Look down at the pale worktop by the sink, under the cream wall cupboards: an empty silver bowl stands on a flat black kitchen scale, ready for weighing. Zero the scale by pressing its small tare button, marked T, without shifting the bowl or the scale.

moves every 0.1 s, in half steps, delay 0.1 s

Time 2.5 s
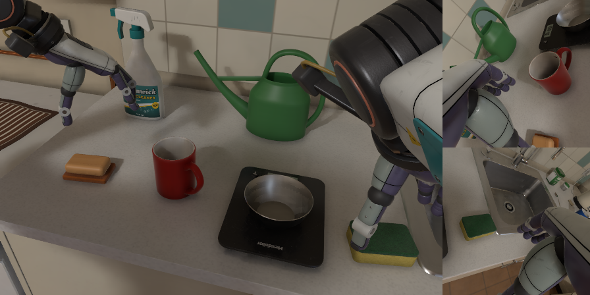C534 R545565314501600500588499548093t515490622i521603619m504605623r487605619l472601598e527520218 L451574382499600498412498453093t515510622i521397619m504395623r487394619l472399598e366575350

hold
Lt507496501i500497499m500499500
Lt534477501i501491496m500490498r500496499
Lt556447489i503477487m500481494r498486493l497496497
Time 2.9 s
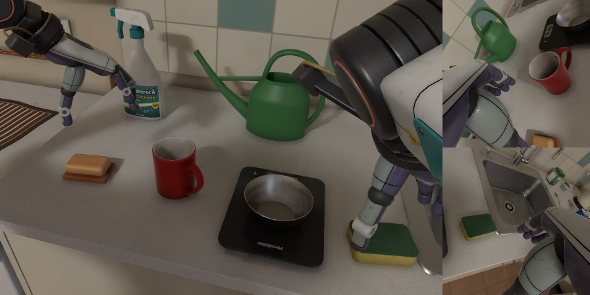C534 R545565314501600500588499548093t515490622i521603619m504605623r487605619l472601598e527520218 L451574382500600498412498453093t527504624i521393618m504392623r487393619l472399598e366575350

Lt551422469i505471479m500465482r497476485l494491493
Lt515414455i504474478m500470481r496471477l491485487
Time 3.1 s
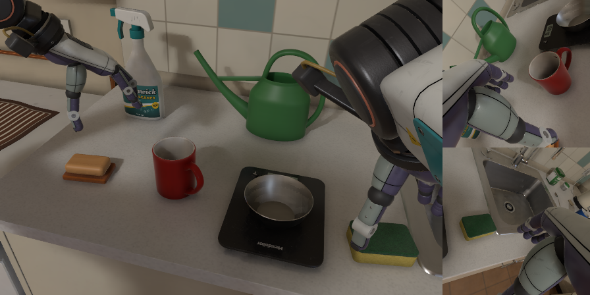C534 R545565314501600500588499548093t515490622i521603619m504605623r487605619l472601598e527520218 L451574382500600498412498453081t562476619i523380611m504381619r486385615l470396597e366575350

Lt485435462r497479481l492485485
Lt478466481i501497497m501491492r498493494l495494494
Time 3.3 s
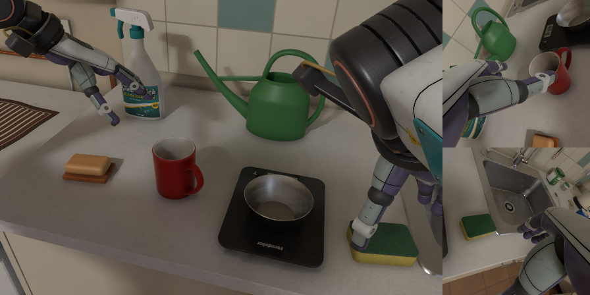C534 R545565314501600500588499548093t515490622i521603619m504605623r487605619l472601598e527520218 L451574382500600498412498453043t578419586i526363596m504359605r484366601l464386589e366575350

Lt486490496i499505506m500496497r499499498l498498498
Lt495506506i493527521m500518514r500509509l499501501
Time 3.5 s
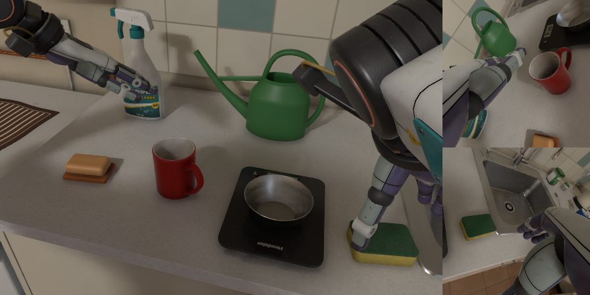C534 R545565314501600500588499548093t515490622i521603619m504605623r487605619l472601598e527520218 L451574382500600498412499453026t560399576i526363596m504353601r483362597l461382584e366575350

Lt493521511i491556527m499567522r502541521l501519514
Lt484534510i493574518m501596499r506588507l510557516
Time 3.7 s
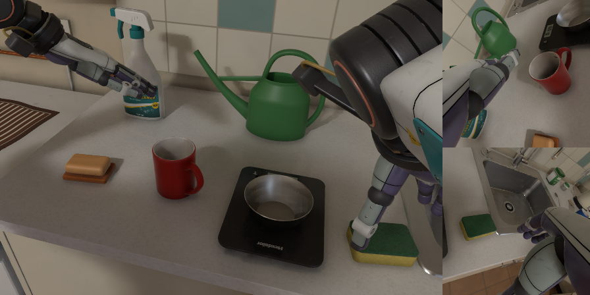C534 R545565314501600500588499548093t515490622i521603619m504605623r487605619l472601598e527520218 L451574382500600498412499453009t556407584i520388615m504378618r483374608l461386588e366575350

Lt472542500i498558505m503586469r508593475l516576495
Lt473535494m501546465r506562460l515563474
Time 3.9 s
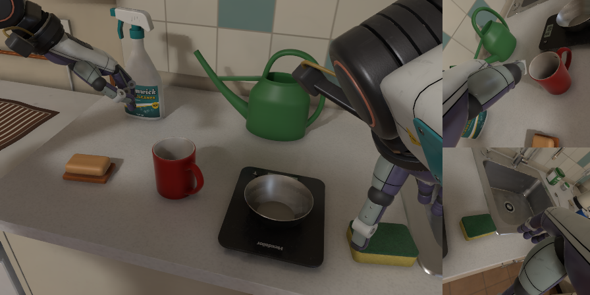C534 R545565314501600500588499548093t515490622i521603619m504605623r487605619l472601598e527520218 L451574382500600498412498453000t546424588i517428623m505435617r487428617l467420603e366575350

Lt481523494m501515479l513530472
Lt490511498i500504499m501503493l507507488
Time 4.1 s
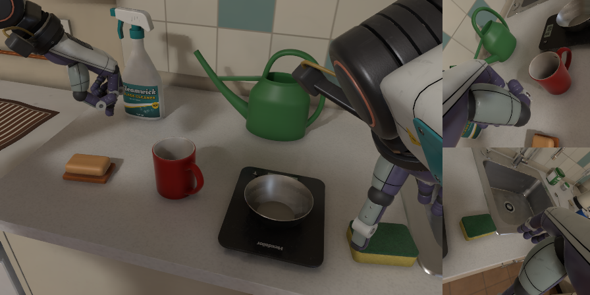C534 R545565314501600500588499548093t515490622i521603619m504605623r487605619l472601598e527520218 L451574382500600498412499453000t528447583i518445621m506462591r491466585l477463582e366575350

Lt496505498i500504499r500501496l503502494
L511498500t498503498i500504499m500501499l502501496
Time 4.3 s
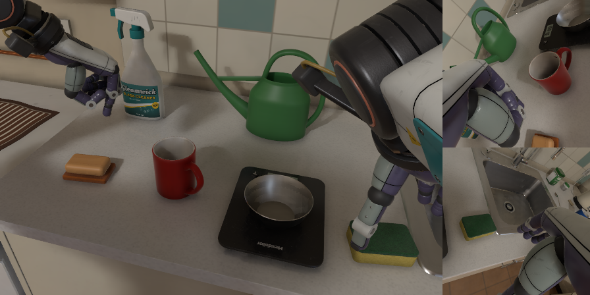C534 R545565314501600500588499548093t515490622i521603619m504605623r487605619l472601598e527520218 L451574382500600498412499453000t522454581i517447620m506463587r491468579l480467575e366575350

L527496502i500504499l501501497
L542496502i500501500l501500498
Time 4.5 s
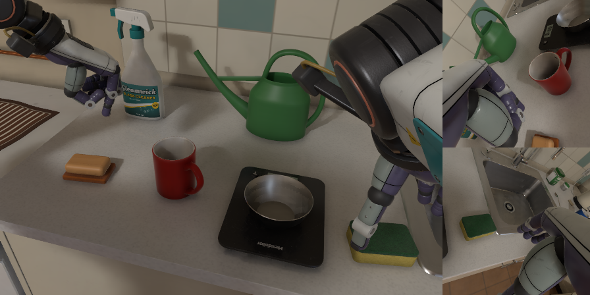C534 R545565315501600500588499548093t515490622i521603619m504605623r487605619l472601598e527520218 L453574382500600498412499453000t522455580i518449619m506464587r491468578l480468572e367572352

R499500498 L551496502t499500500l500500499
L555494503
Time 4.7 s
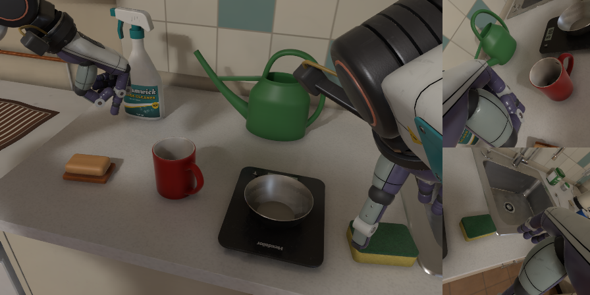C534 R546565314501600500588499548093t515490622i521603619m504605623r487605619l472601598e527520218 L459574383499600497411498453000t522455580i518450619m506464587r491468578l480468571e369567354

R497498499 L562496504e544476522
R499500503 L569498510
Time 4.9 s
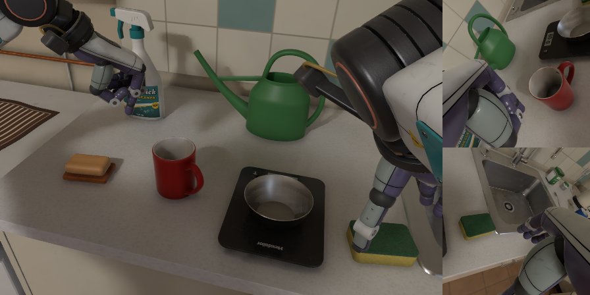C534 R545565314501600500588499548093t515490622i521603619m504605623r487605619l472601598e527520217 L467573383499600498412498453000t521455580i518450619m506464587r491468578l480468571e374564357

R502500504 L576496511
L579496508
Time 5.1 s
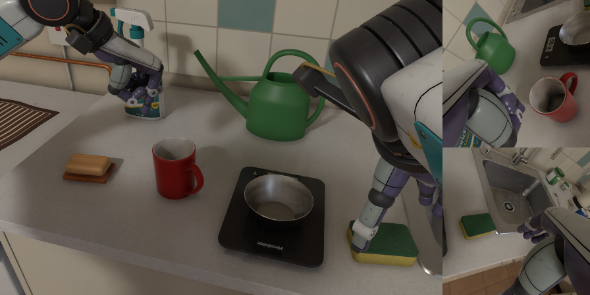C534 R545565314501600500588499548093t515490622i521603619m504605623r487605619l472601598e527520218 L473573384499600497412498453000t521455580i518450619m506464587r491468578l480468571e383566359

L580498505
L582502504
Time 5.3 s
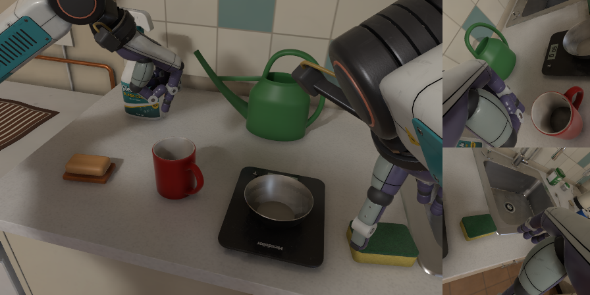C534 R545565315501600500588499548093t515490622i521603619m504605623r487605619l472601598e526520218 L483573385499600497412498453000t521455580i518450619m506464587r491468578l480468571e393568359

R501500497 L584504503
R500500500 L580506505
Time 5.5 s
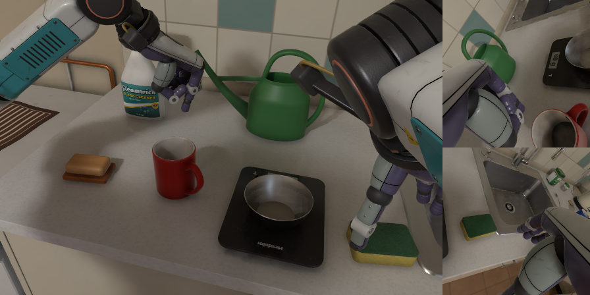C534 R545565314501600500588499548093t515490622i521603619m504605623r487605619l472601598e527520218 L493573386499600497412498453000t521455580i518450619m506464587r491468578l480468571e403569359

L575510507
L569516508
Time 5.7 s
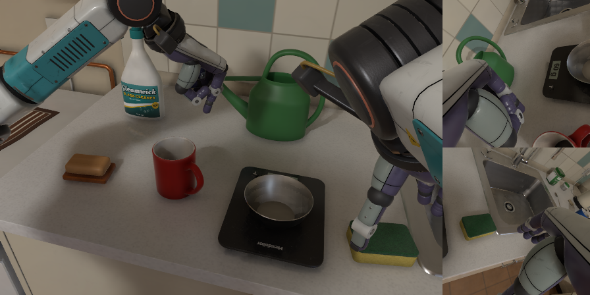C534 R545565314501600500588499548093t515490622i521603619m504605623r487605619l472601598e527520218 L501574386499600497412498453000t521455580i518450619m506464587r491468578l480468571e412569358

L561520506
L554526505
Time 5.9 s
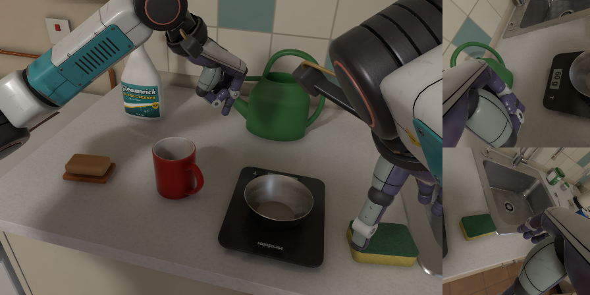C534 R545565314501600500588499548093t515490622i521603619m504605623r487605619l472601598e527520218 L509576387499600497412498453000t521455580i518450619m506464587r491468578l480468571e418569357

L548530506
L541532504
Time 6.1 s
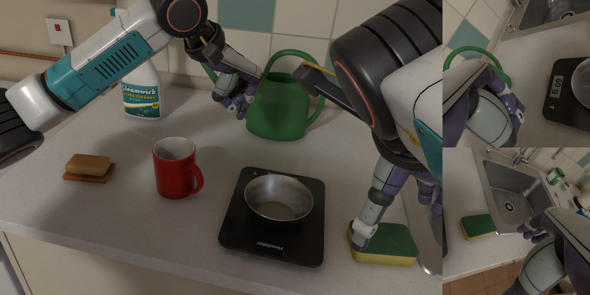C534 R545565314501600500588499548093t515490622i521603619m504605623r487605619l472601598e527520218 L514580388499600497412498453000t521455580i518450619m506464587r491468578l480468571e423569355

R499498498 L535536505
L528540503
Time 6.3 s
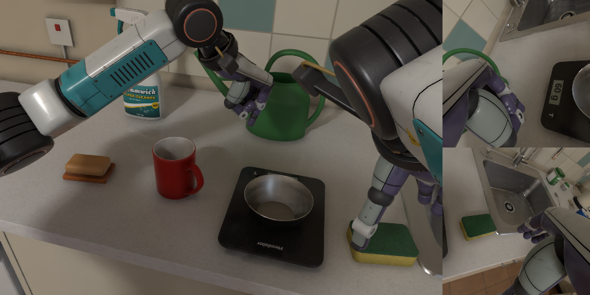C534 R545565314501600500588499548093t515490622i521603619m504605623r487605619l472601598e527520218 L518584388499600497412498453000t521455580i518450619m506464587r491468578l480468571e426570354

L522542500
R500500500 L515542500
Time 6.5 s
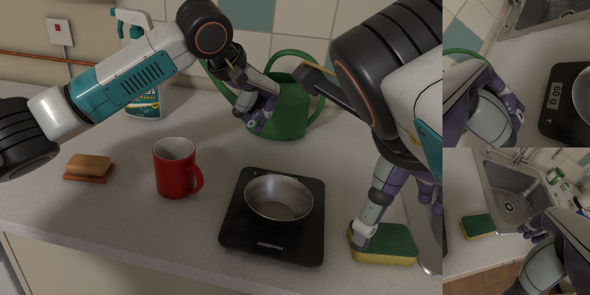C534 R545565314501600500588499548093t515490622i521603619m504605623r487605619l472601598e527520218 L521588388499600497412498453000t521455580i518450619m506464587r491468578l480468571e427572353

L509542501
L504540500
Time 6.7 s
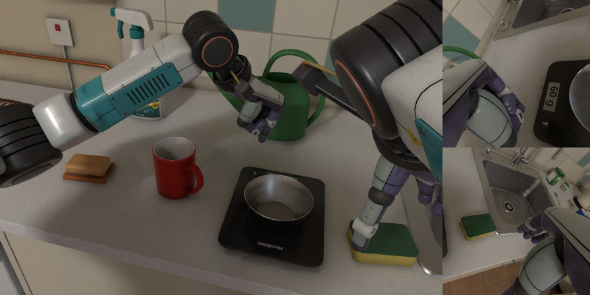C534 R545565314501600500588499548093t515490622i521603619m504605623r487605619l472601598e527520218 L522592388499600497412498453000t521455580i518450619m506464587r491468578l480468571e427574352

L504534498
R500500500 L502522499
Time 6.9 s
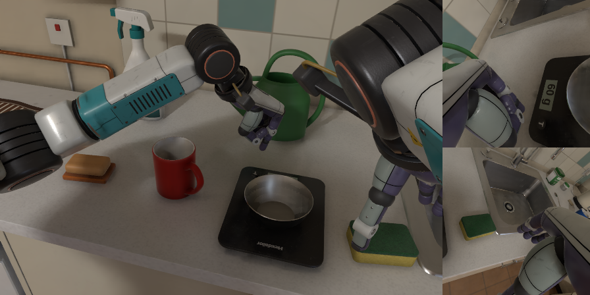C534 R545565314501600500588499548093t515490622i521603619m504605623r487605619l472601598e527520218 L523596388499600498412498453000t521455580i518450619m506464587r491468578l480468571e427576351

L502510499
hold
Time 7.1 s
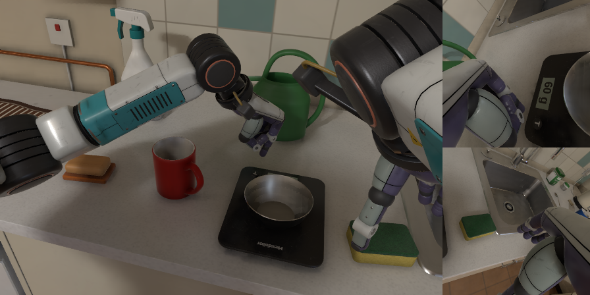C534 R545565314501600500588499548093t515490622i521603619m504605623r487605619l472601598e527520218 L523598388499600498412498453000t521455580i518450619m506464587r491468578l480468571e427576351

hold
hold
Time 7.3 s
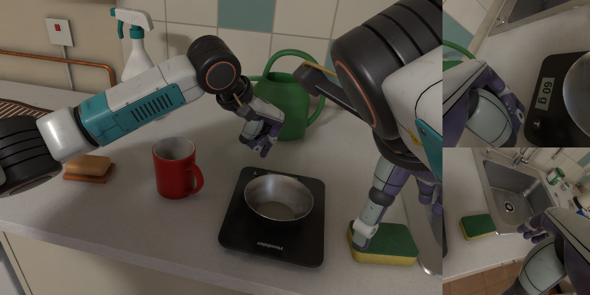C534 R545565314501600500588499548093t515490622i521603619m504605623r487605619l472601598e527520218 L523599388500600498412498453000t521455580i518450619m506464587r491468578l480468571e427576351

L497498499
L495500498
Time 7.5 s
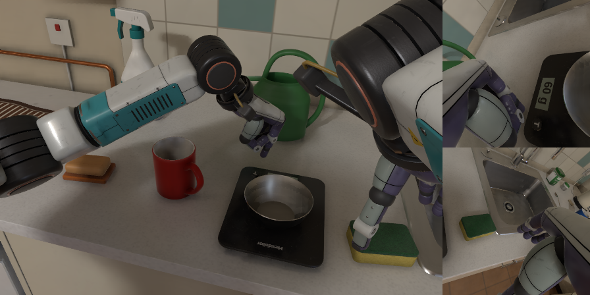C534 R546565314501600500588499548093t515490622i521603619m504605623r487605619l472601598e527520218 L523599388500600498412498453000t521455580i518450619m506464587r491468578l480468571e427576351

L490508496
R497498499 L488516492
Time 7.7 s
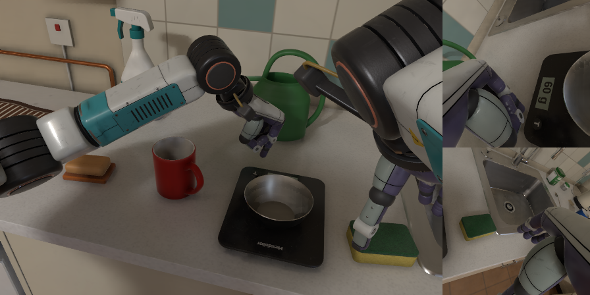C534 R545565315501600500588499548093t515490622i521603619m504605623r487605619l472601598e527520218 L522599388500600498412498453000t521455580i518450619m506464587r491468578l480468571e425577351

R502500499 L492520492
R504500498 L498518494
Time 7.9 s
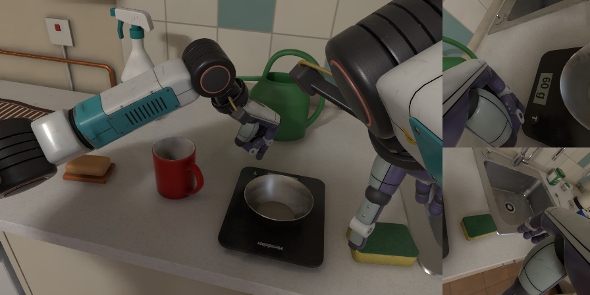C534 R545565314501600500588499548093t515490622i521603619m504605623r487605619l472601598e527520218 L520602387500600498412498453000t521455580i518450619m506464587r491468578l480468571e424578351

L498518496
L499516498
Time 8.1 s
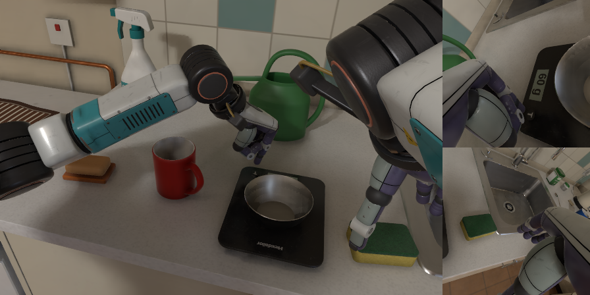C534 R545565314501600500588499548093t515490622i521603619m504605623r487605619l472601598e527520218 L521604387499600498412498453000t521455580i518450619m506464587r491468578l480468571e423579351

hold
L498502501
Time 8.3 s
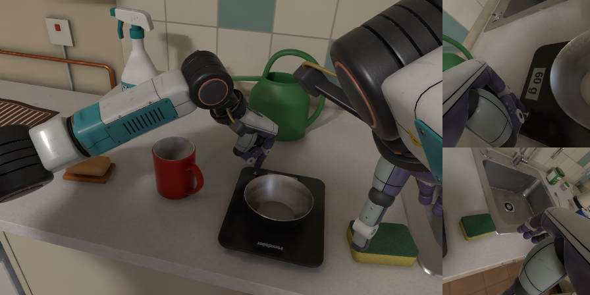C534 R545565314501600500588499548093t515490622i521603619m504605623r487605619l472601598e527520218 L521605387500600498411499453000t521455580i518450619m506464587r491468578l480468571e423580351

L496500502
R500500500
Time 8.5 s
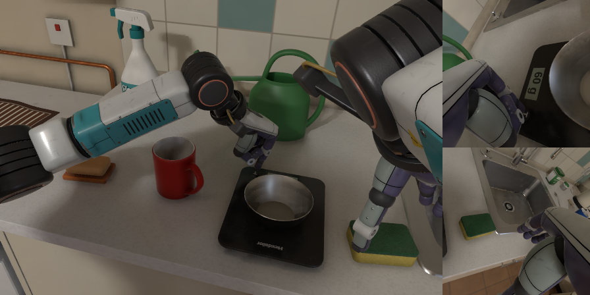C534 R545565314501600500588499548093t515490622i521603619m504605623r487605619l472601598e527520218 L521605387500600498412498453000t521455580i518450619m506464587r491468578l480468571e423580351

hold
L501502502
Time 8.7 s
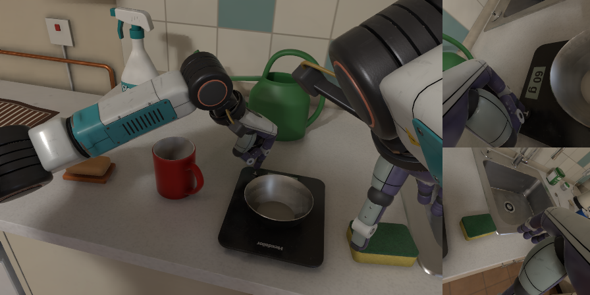C534 R545565314501600500588499548093t515490622i521603619m504605623r487605619l472601598e527520218 L520605387500600498412499453000t521455580i518450619m506464587r491468578l480468571e423580351

L502504504
L501504502
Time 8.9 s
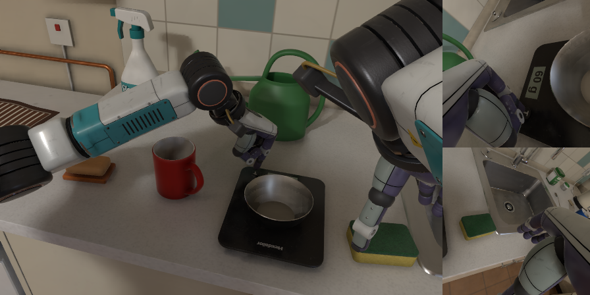C534 R545565314501600500588499548093t515490622i521603619m504605623r487605619l472601598e527520218 L520605387499600498412498453000t521455580i518450619m506464587r491468578l480468571e423580351

L500504500
hold
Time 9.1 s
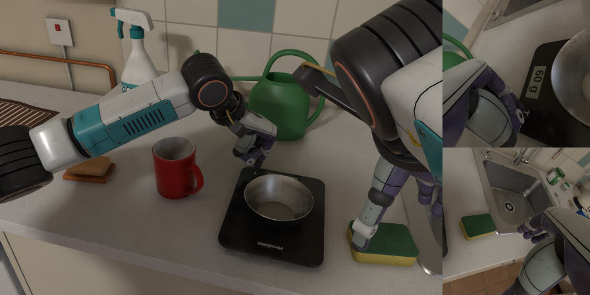C534 R545565314501600500588499548093t515490622i521603619m504605623r487605619l472601598e527520218 L520606387500600498412498453000t521455580i518450619m506464587r491468578l480468571e423580351

R498498501 L500502500
L500504500
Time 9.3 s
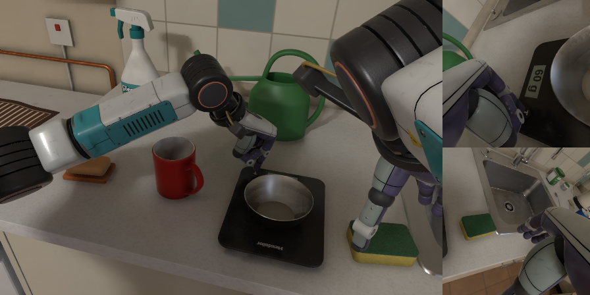C534 R545565314501600500588499548093t515490622i521603619m504605623r487605619l472601598e527520218 L520606387500600498412498453000t521455580i518450619m506464587r491468578l480468571e423580350

hold
L499502498
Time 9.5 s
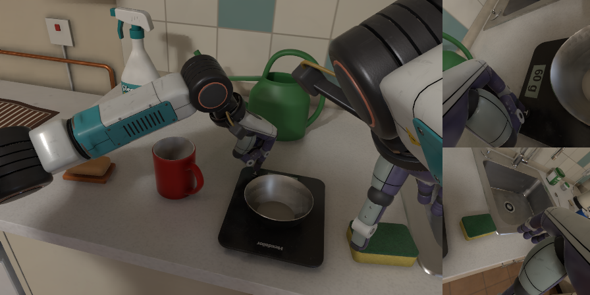C534 R545565314501600500588499548093t515490622i521603619m504605623r487605619l472601598e527520218 L520607387500600498412498453000t521455580i518450619m506464587r491468578l480468571e423580350

L500502500
L500502500
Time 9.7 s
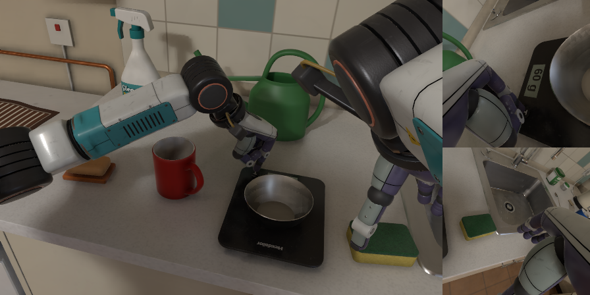C534 R545565314501600500588499548093t515490622i521603619m504605623r487605619l472601598e527520218 L520607387499600498412498453000t521455580i518450619m506464587r491468578l480468571e423580350

L500502500
L500502500
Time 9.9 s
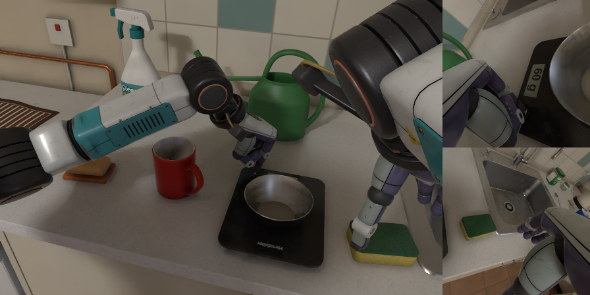C534 R545565314501600500588499548093t515490622i521603619m504605623r487605619l472601598e527520218 L521607387500600498412498453000t521455580i518450619m506464587r491468578l480468571e423581350

R500500500 L500504500
hold
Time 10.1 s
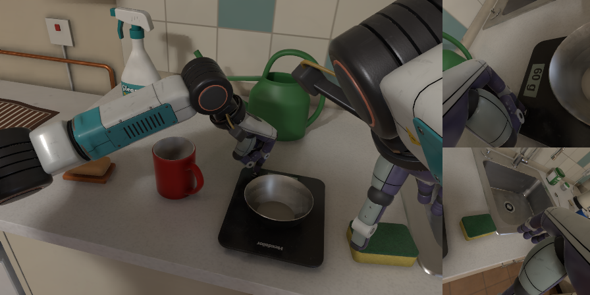C534 R545565314501600500588499548093t515490622i521603619m504605623r487605619l472601598e527520218 L521608388500600498412499453000t521455580i518450619m506464587r491468578l480468571e423581350

L498502501
L498502501
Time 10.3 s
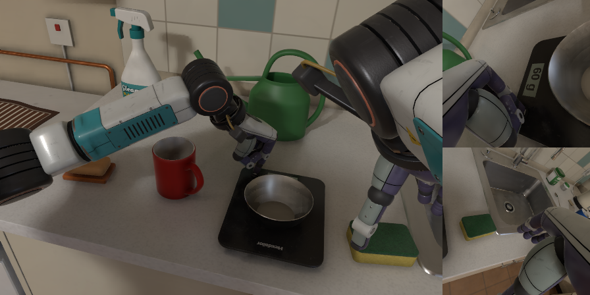C534 R545565314501600500588499548093t515490622i521603619m504605623r487605619l472601598e527520218 L521608388500600498412499453000t521455580i518450619m506464587r491468578l480468571e423581350

L498504501
Li500501500
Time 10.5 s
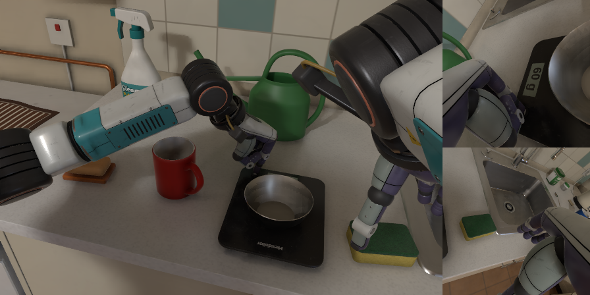C534 R545565314501600500588499548093t515490622i521603619m504605623r487605619l472601598e527520218 L521608388500600498412499453000t521455580i518450619m506464587r491468578l480468571e423581350

L498504501
L499504498
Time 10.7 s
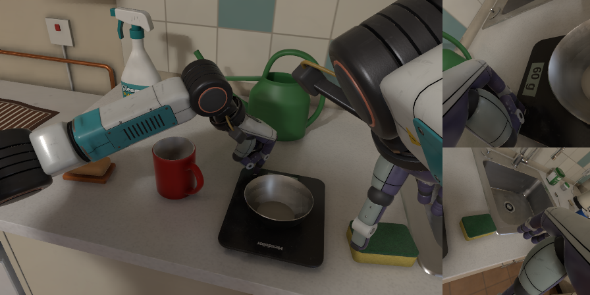C534 R545565314501600500588499548093t515490622i521603619m504605623r487605619l472601598e527520218 L521608388500600498412499453000t521455580i518450619m506464587r491468578l480468571e423581350

hold
L499498498
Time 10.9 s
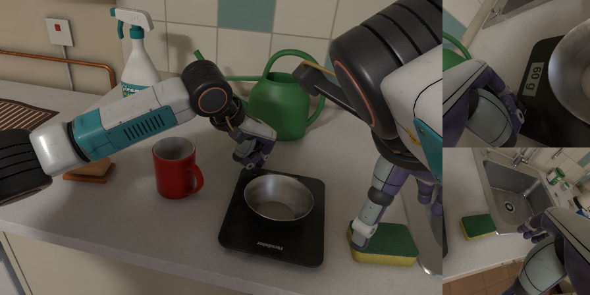C534 R545565314501600500588499548093t515490622i521603619m504605623r487605619l472601598e527520218 L521608388500600498412499453000t521455580i518451619m506464587r491468578l480468571e423581350

R499500498 L499494498
L498488496i500499500
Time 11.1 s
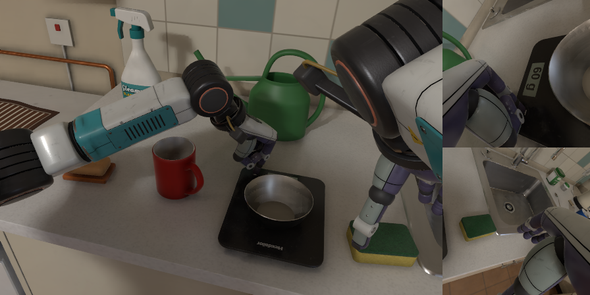C534 R545565314501600500588499548093t515490622i521603619m504605623r487605619l472601598e527520218 L521608388499600498412498453000t521455580i518451619m506464587r491468578l480468571e423581350

L497486499i500499500
R499500503 L499486503
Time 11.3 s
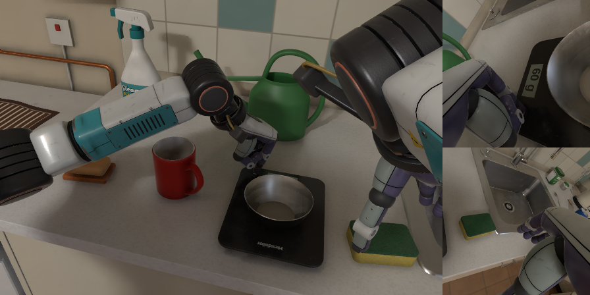C534 R545565314501600500588499548093t515490622i521603619m504605623r487605619l472601598e527520218 L521607387499600498412498453000t521455580i518451619m506464587r491468578l480468571e423581350

R498500501 L501488502
R502498499
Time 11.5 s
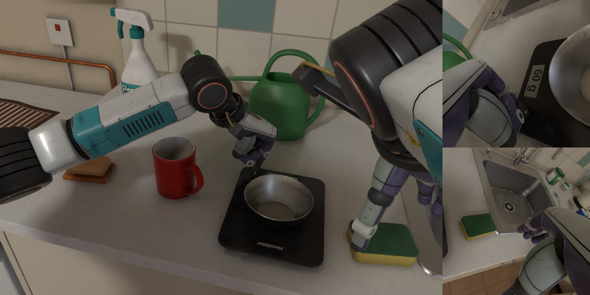C534 R545565314501600500588499548093t515490622i521603619m504605623r487605619l472601598e526520218 L520605387500600498412499453000t521455580i518450619m506464587r491468578l480468571e423580351

R503498501 L500498500
hold
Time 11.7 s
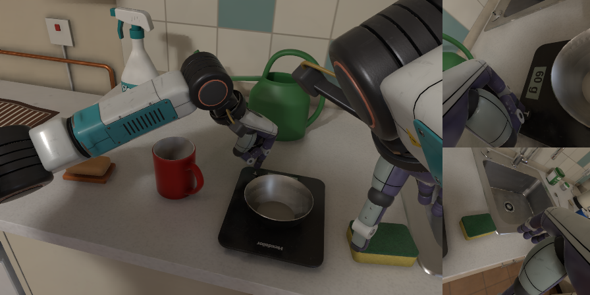C534 R546565314501600500588499548093t515490622i521603619m504605623r487605619l472601598e527520218 L521605387500600498412499453000t521455580i518450619m506464587r491468578l480468571e424580351

R496500500
R495498498 L497498497
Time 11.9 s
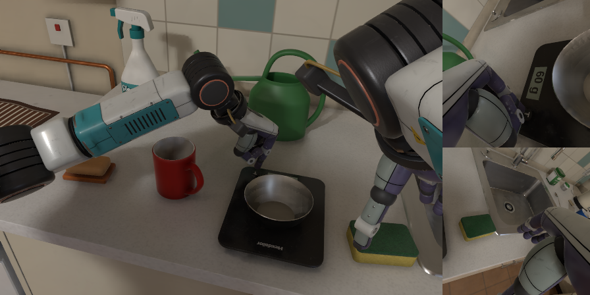C534 R545565315501600500588499548093t515490622i521603619m504605623r487605619l472601598e527520218 L520605388499600498412498453000t521455580i518450619m506464587r491468578l480468571e422580351

R503500497 L506500498
R505502496 L508502499
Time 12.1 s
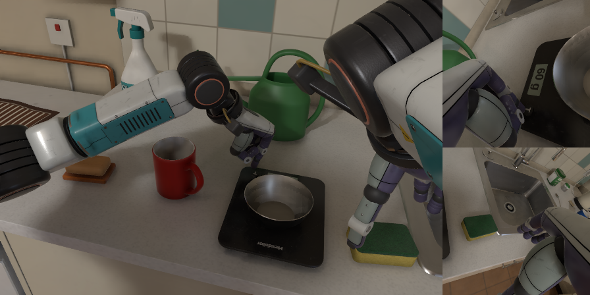C534 R544565315501600500588499548093t515490622i521603619m504605623r487605619l472601598e527520218 L519605388500600498412499453000t521455580i518450619m506464587r491468578l480468571e423580351

R503500497 L504500498
L501494497
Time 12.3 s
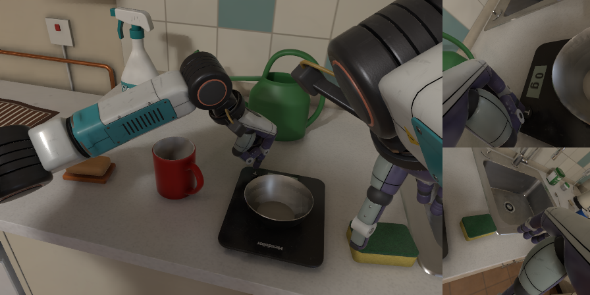C534 R545565314501600500588499548093t515490622i521603619m504605623r487605619l472601598e527520218 L520605387499600498412498453000t521455580i518450619m506464587r491468578l480468571e423580351

L500476500
L497458499
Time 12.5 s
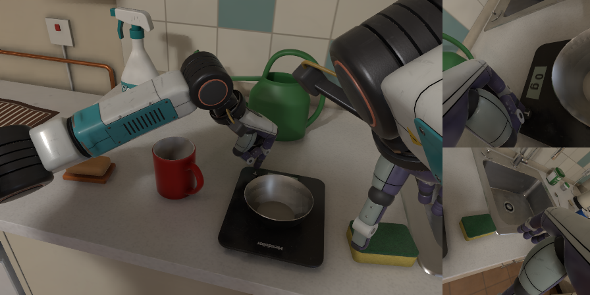C534 R545565314501600500588499548093t515490622i521603619m504605623r487605619l472601598e527520218 L521603387499600498411498453000t521455580i518450619m506464587r491468578l480468571e424579351

L494444501
R499500503 L490440502
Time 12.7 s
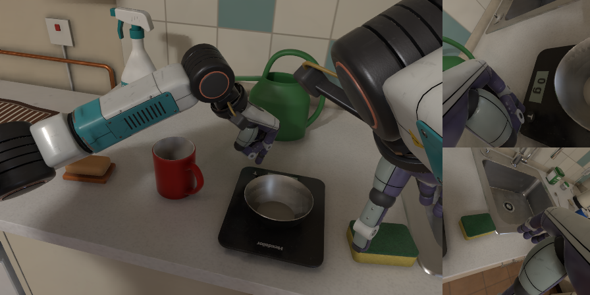C534 R545565314501600500588499548093t515490622i521603619m504605623r487605619l472601598e527520218 L520597387500600498412499453000t521455580i518450619m506464587r491468578l480468571e424577352

L484434503
L478434499
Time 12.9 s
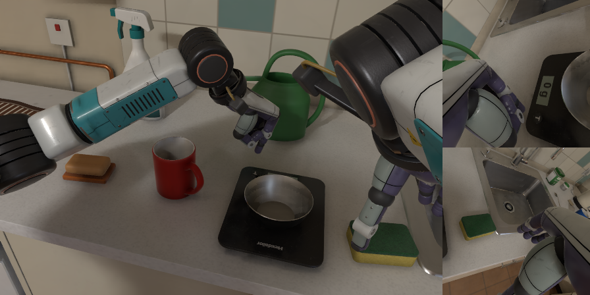C534 R545565314501600500588499548093t515490622i521603619m504605623r487605619l472601598e527520218 L519592387500600498412499453000t521455580i518450619m506464587r491468578l480468571e424574353

L474436500
L473442498
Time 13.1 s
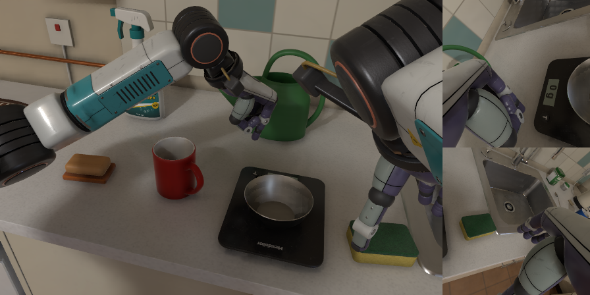C534 R545565314501600500588499548093t515490622i521603619m504605623r487605619l472601598e527520218 L516583387500600498412499453000t521455580i518450619m506464587r491468578l480468571e423571354

L470450495e481478512
L465458493
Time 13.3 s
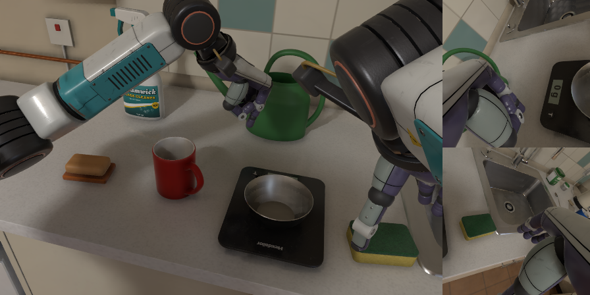C534 R545565314501600500588499548093t515490622i521603619m504605623r487605619l472601598e527520218 L514578387500600498412499453000t521455580i518450619m506464587r491468578l480468571e421569356

L463462494
L464468496
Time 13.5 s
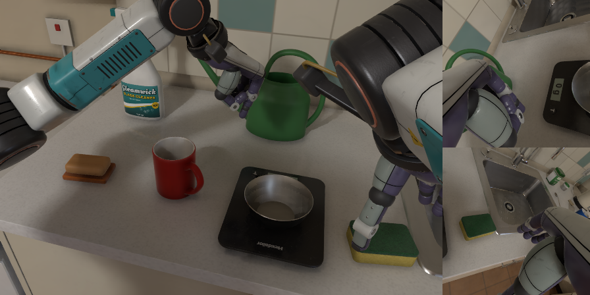C534 R545565314501600500588499548093t515490622i521603619m504605623r487605619l472601598e527520218 L509574386500600498412499453000t521455580i518450619m506464587r491468578l480468571e418568357

R500500500 L469476498
L475484498
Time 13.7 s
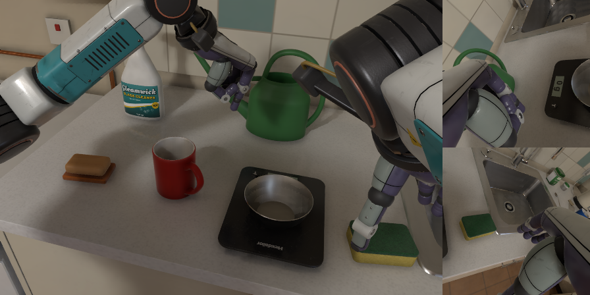C534 R545565314501600500588499548093t515490622i521603619m504605623r487605619l472601598e527520218 L505570386500600498412499453000t521455580i518450619m506464587r491468578l480468571e416567358

L486490497
hold
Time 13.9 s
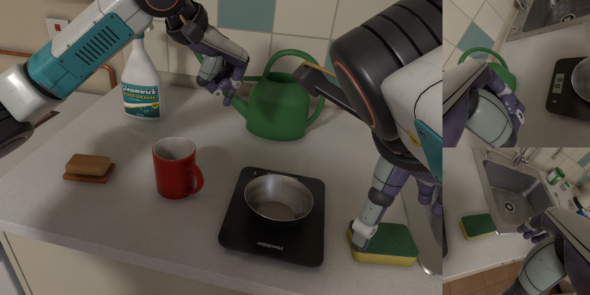C534 R545565314501600500588499548093t515490622i521603619m504605623r487605619l472601598e527520218 L503569386500600498412499453000t521455580i518450619m506464587r491468578l480468571e415567358

hold
hold
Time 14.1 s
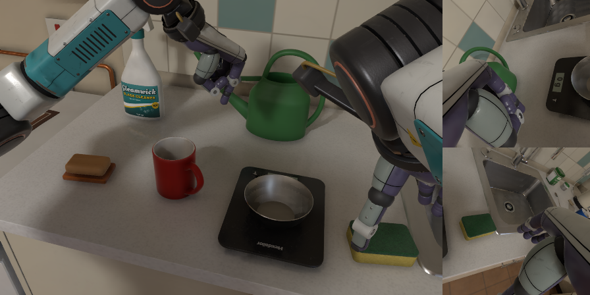C534 R545565314501600500588499548093t515490622i521603619m504605623r487605619l472601598e527520218 L503569386500600498412499453000t521455580i518450619m506464587r491468578l480468571e415567358

Lt499500502i500497501m500499501
L500500500t498504517i499482504m500494510r500499507l500500502
Lt496523537i500467504m498478528r498490527l498495515
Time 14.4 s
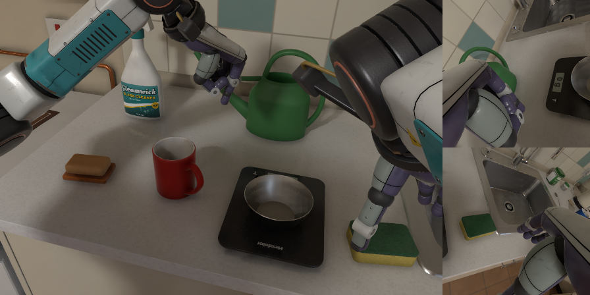C534 R545565314501600500588499548093t515490622i521603619m504605623r487605619l472601598e527520218 L503569386500600498412498453000t520456590i517439622m506461593r491468582l480468572e415567358

Lt495545538i502459500m498451534r497459542l494472532
Lt496547524i504464496m498441524r493436533l492449530
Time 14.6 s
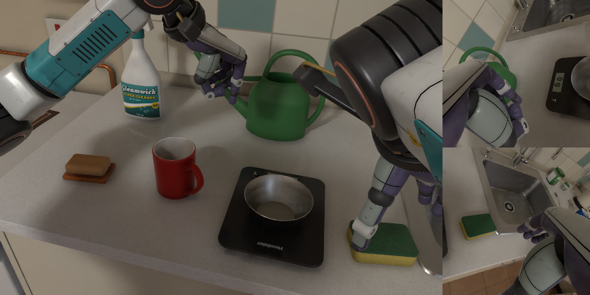C534 R545565314501600500588499548093t515490622i521603619m504605623r487605619l472601598e527520218 L503569386500600498412498453030t518475615i518419623m504442614r489457606l478461588e415567358

Lt498533507m500454509r498440514l494442513
Lt499517500i502490497r502468501
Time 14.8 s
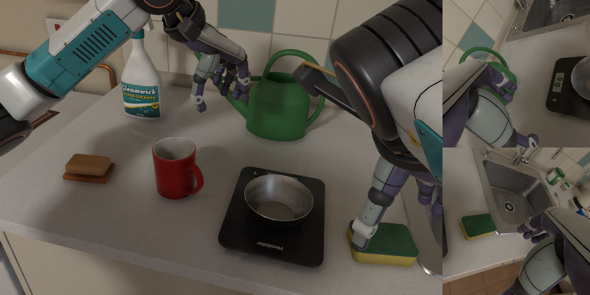C534 R545565314501600500588499548093t515490622i521603619m504605623r487605619l472601598e527520218 L503569386500600498412498453091t516505623i521398620m504400624r486403622l472413605e415567358

Lm500491499r502488498l500479493
Lr501494498l500490495
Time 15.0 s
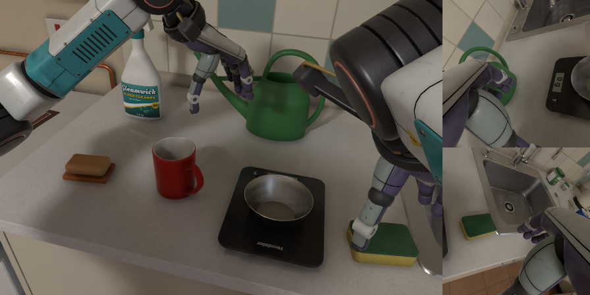C534 R545565314501600500588499548093t515490622i521603619m504605623r487605619l472601598e527520218 L503569386500600498412498453093t515509622i521397619m504396623r487399621l472404601e415567358

Lm500499500
hold
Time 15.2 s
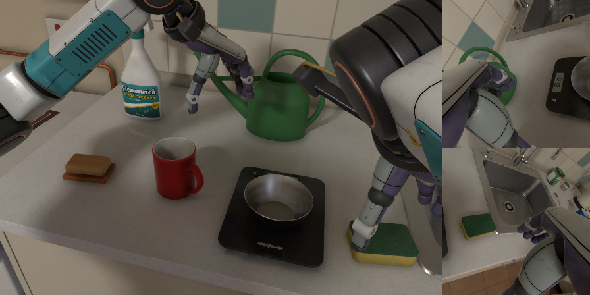C534 R545565314501600500588499548093t515490622i521603619m504605623r487605619l472601598e527520218 L503569386500600498412498453093t515510622i521397619m504395623r487395620l472399599e415567358

hold
hold
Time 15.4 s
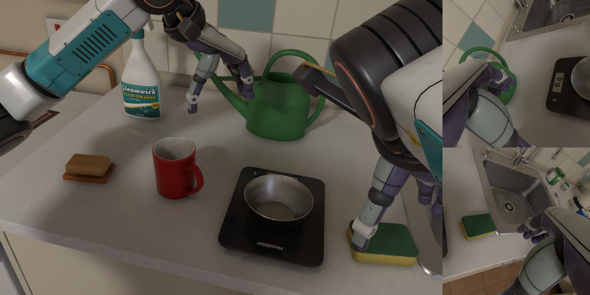C534 R545565314501600500588499548093t515490622i521603619m504605623r487605619l472601598e527520218 L503569386500600498412498453093t515510622i521397619m504395623r487395619l471398598e415567358

hold
hold
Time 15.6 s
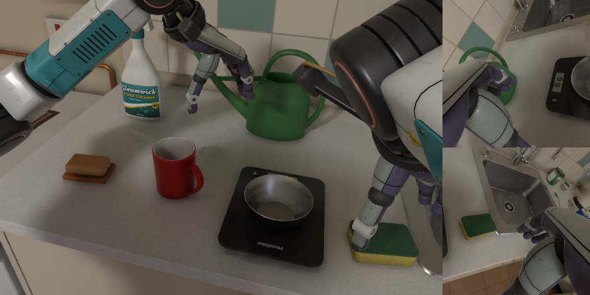C534 R545565314501600500588499548093t515490622i521603619m504605623r487605619l472601598e527520218 L503569386500600498412498453093t515510622i521397619m504395623r487394619l471398598e415567358

hold
hold
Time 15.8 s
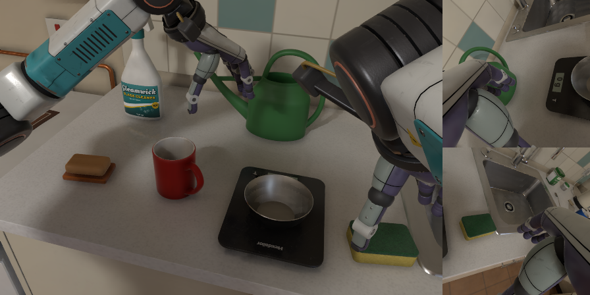C534 R545565314501600500588499548093t515490622i521603619m504605623r487605619l472601598e527520218 L503569386500600498412498453093t515510622i521397619m504395623r487394619l471398598e415567358

hold
hold
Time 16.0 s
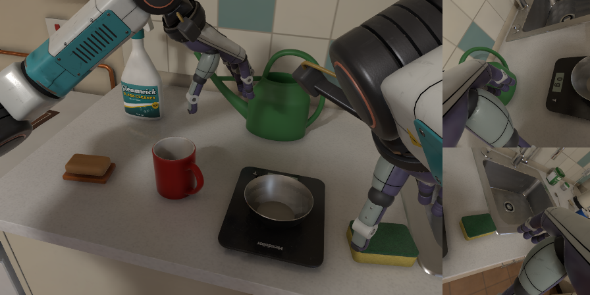C534 R545565314501600500588499548093t515490622i521603619m504605623r487605619l472601598e527520218 L503569386500600498412498453093t515510622i521397619m504395623r487394619l471398598e415567358

done
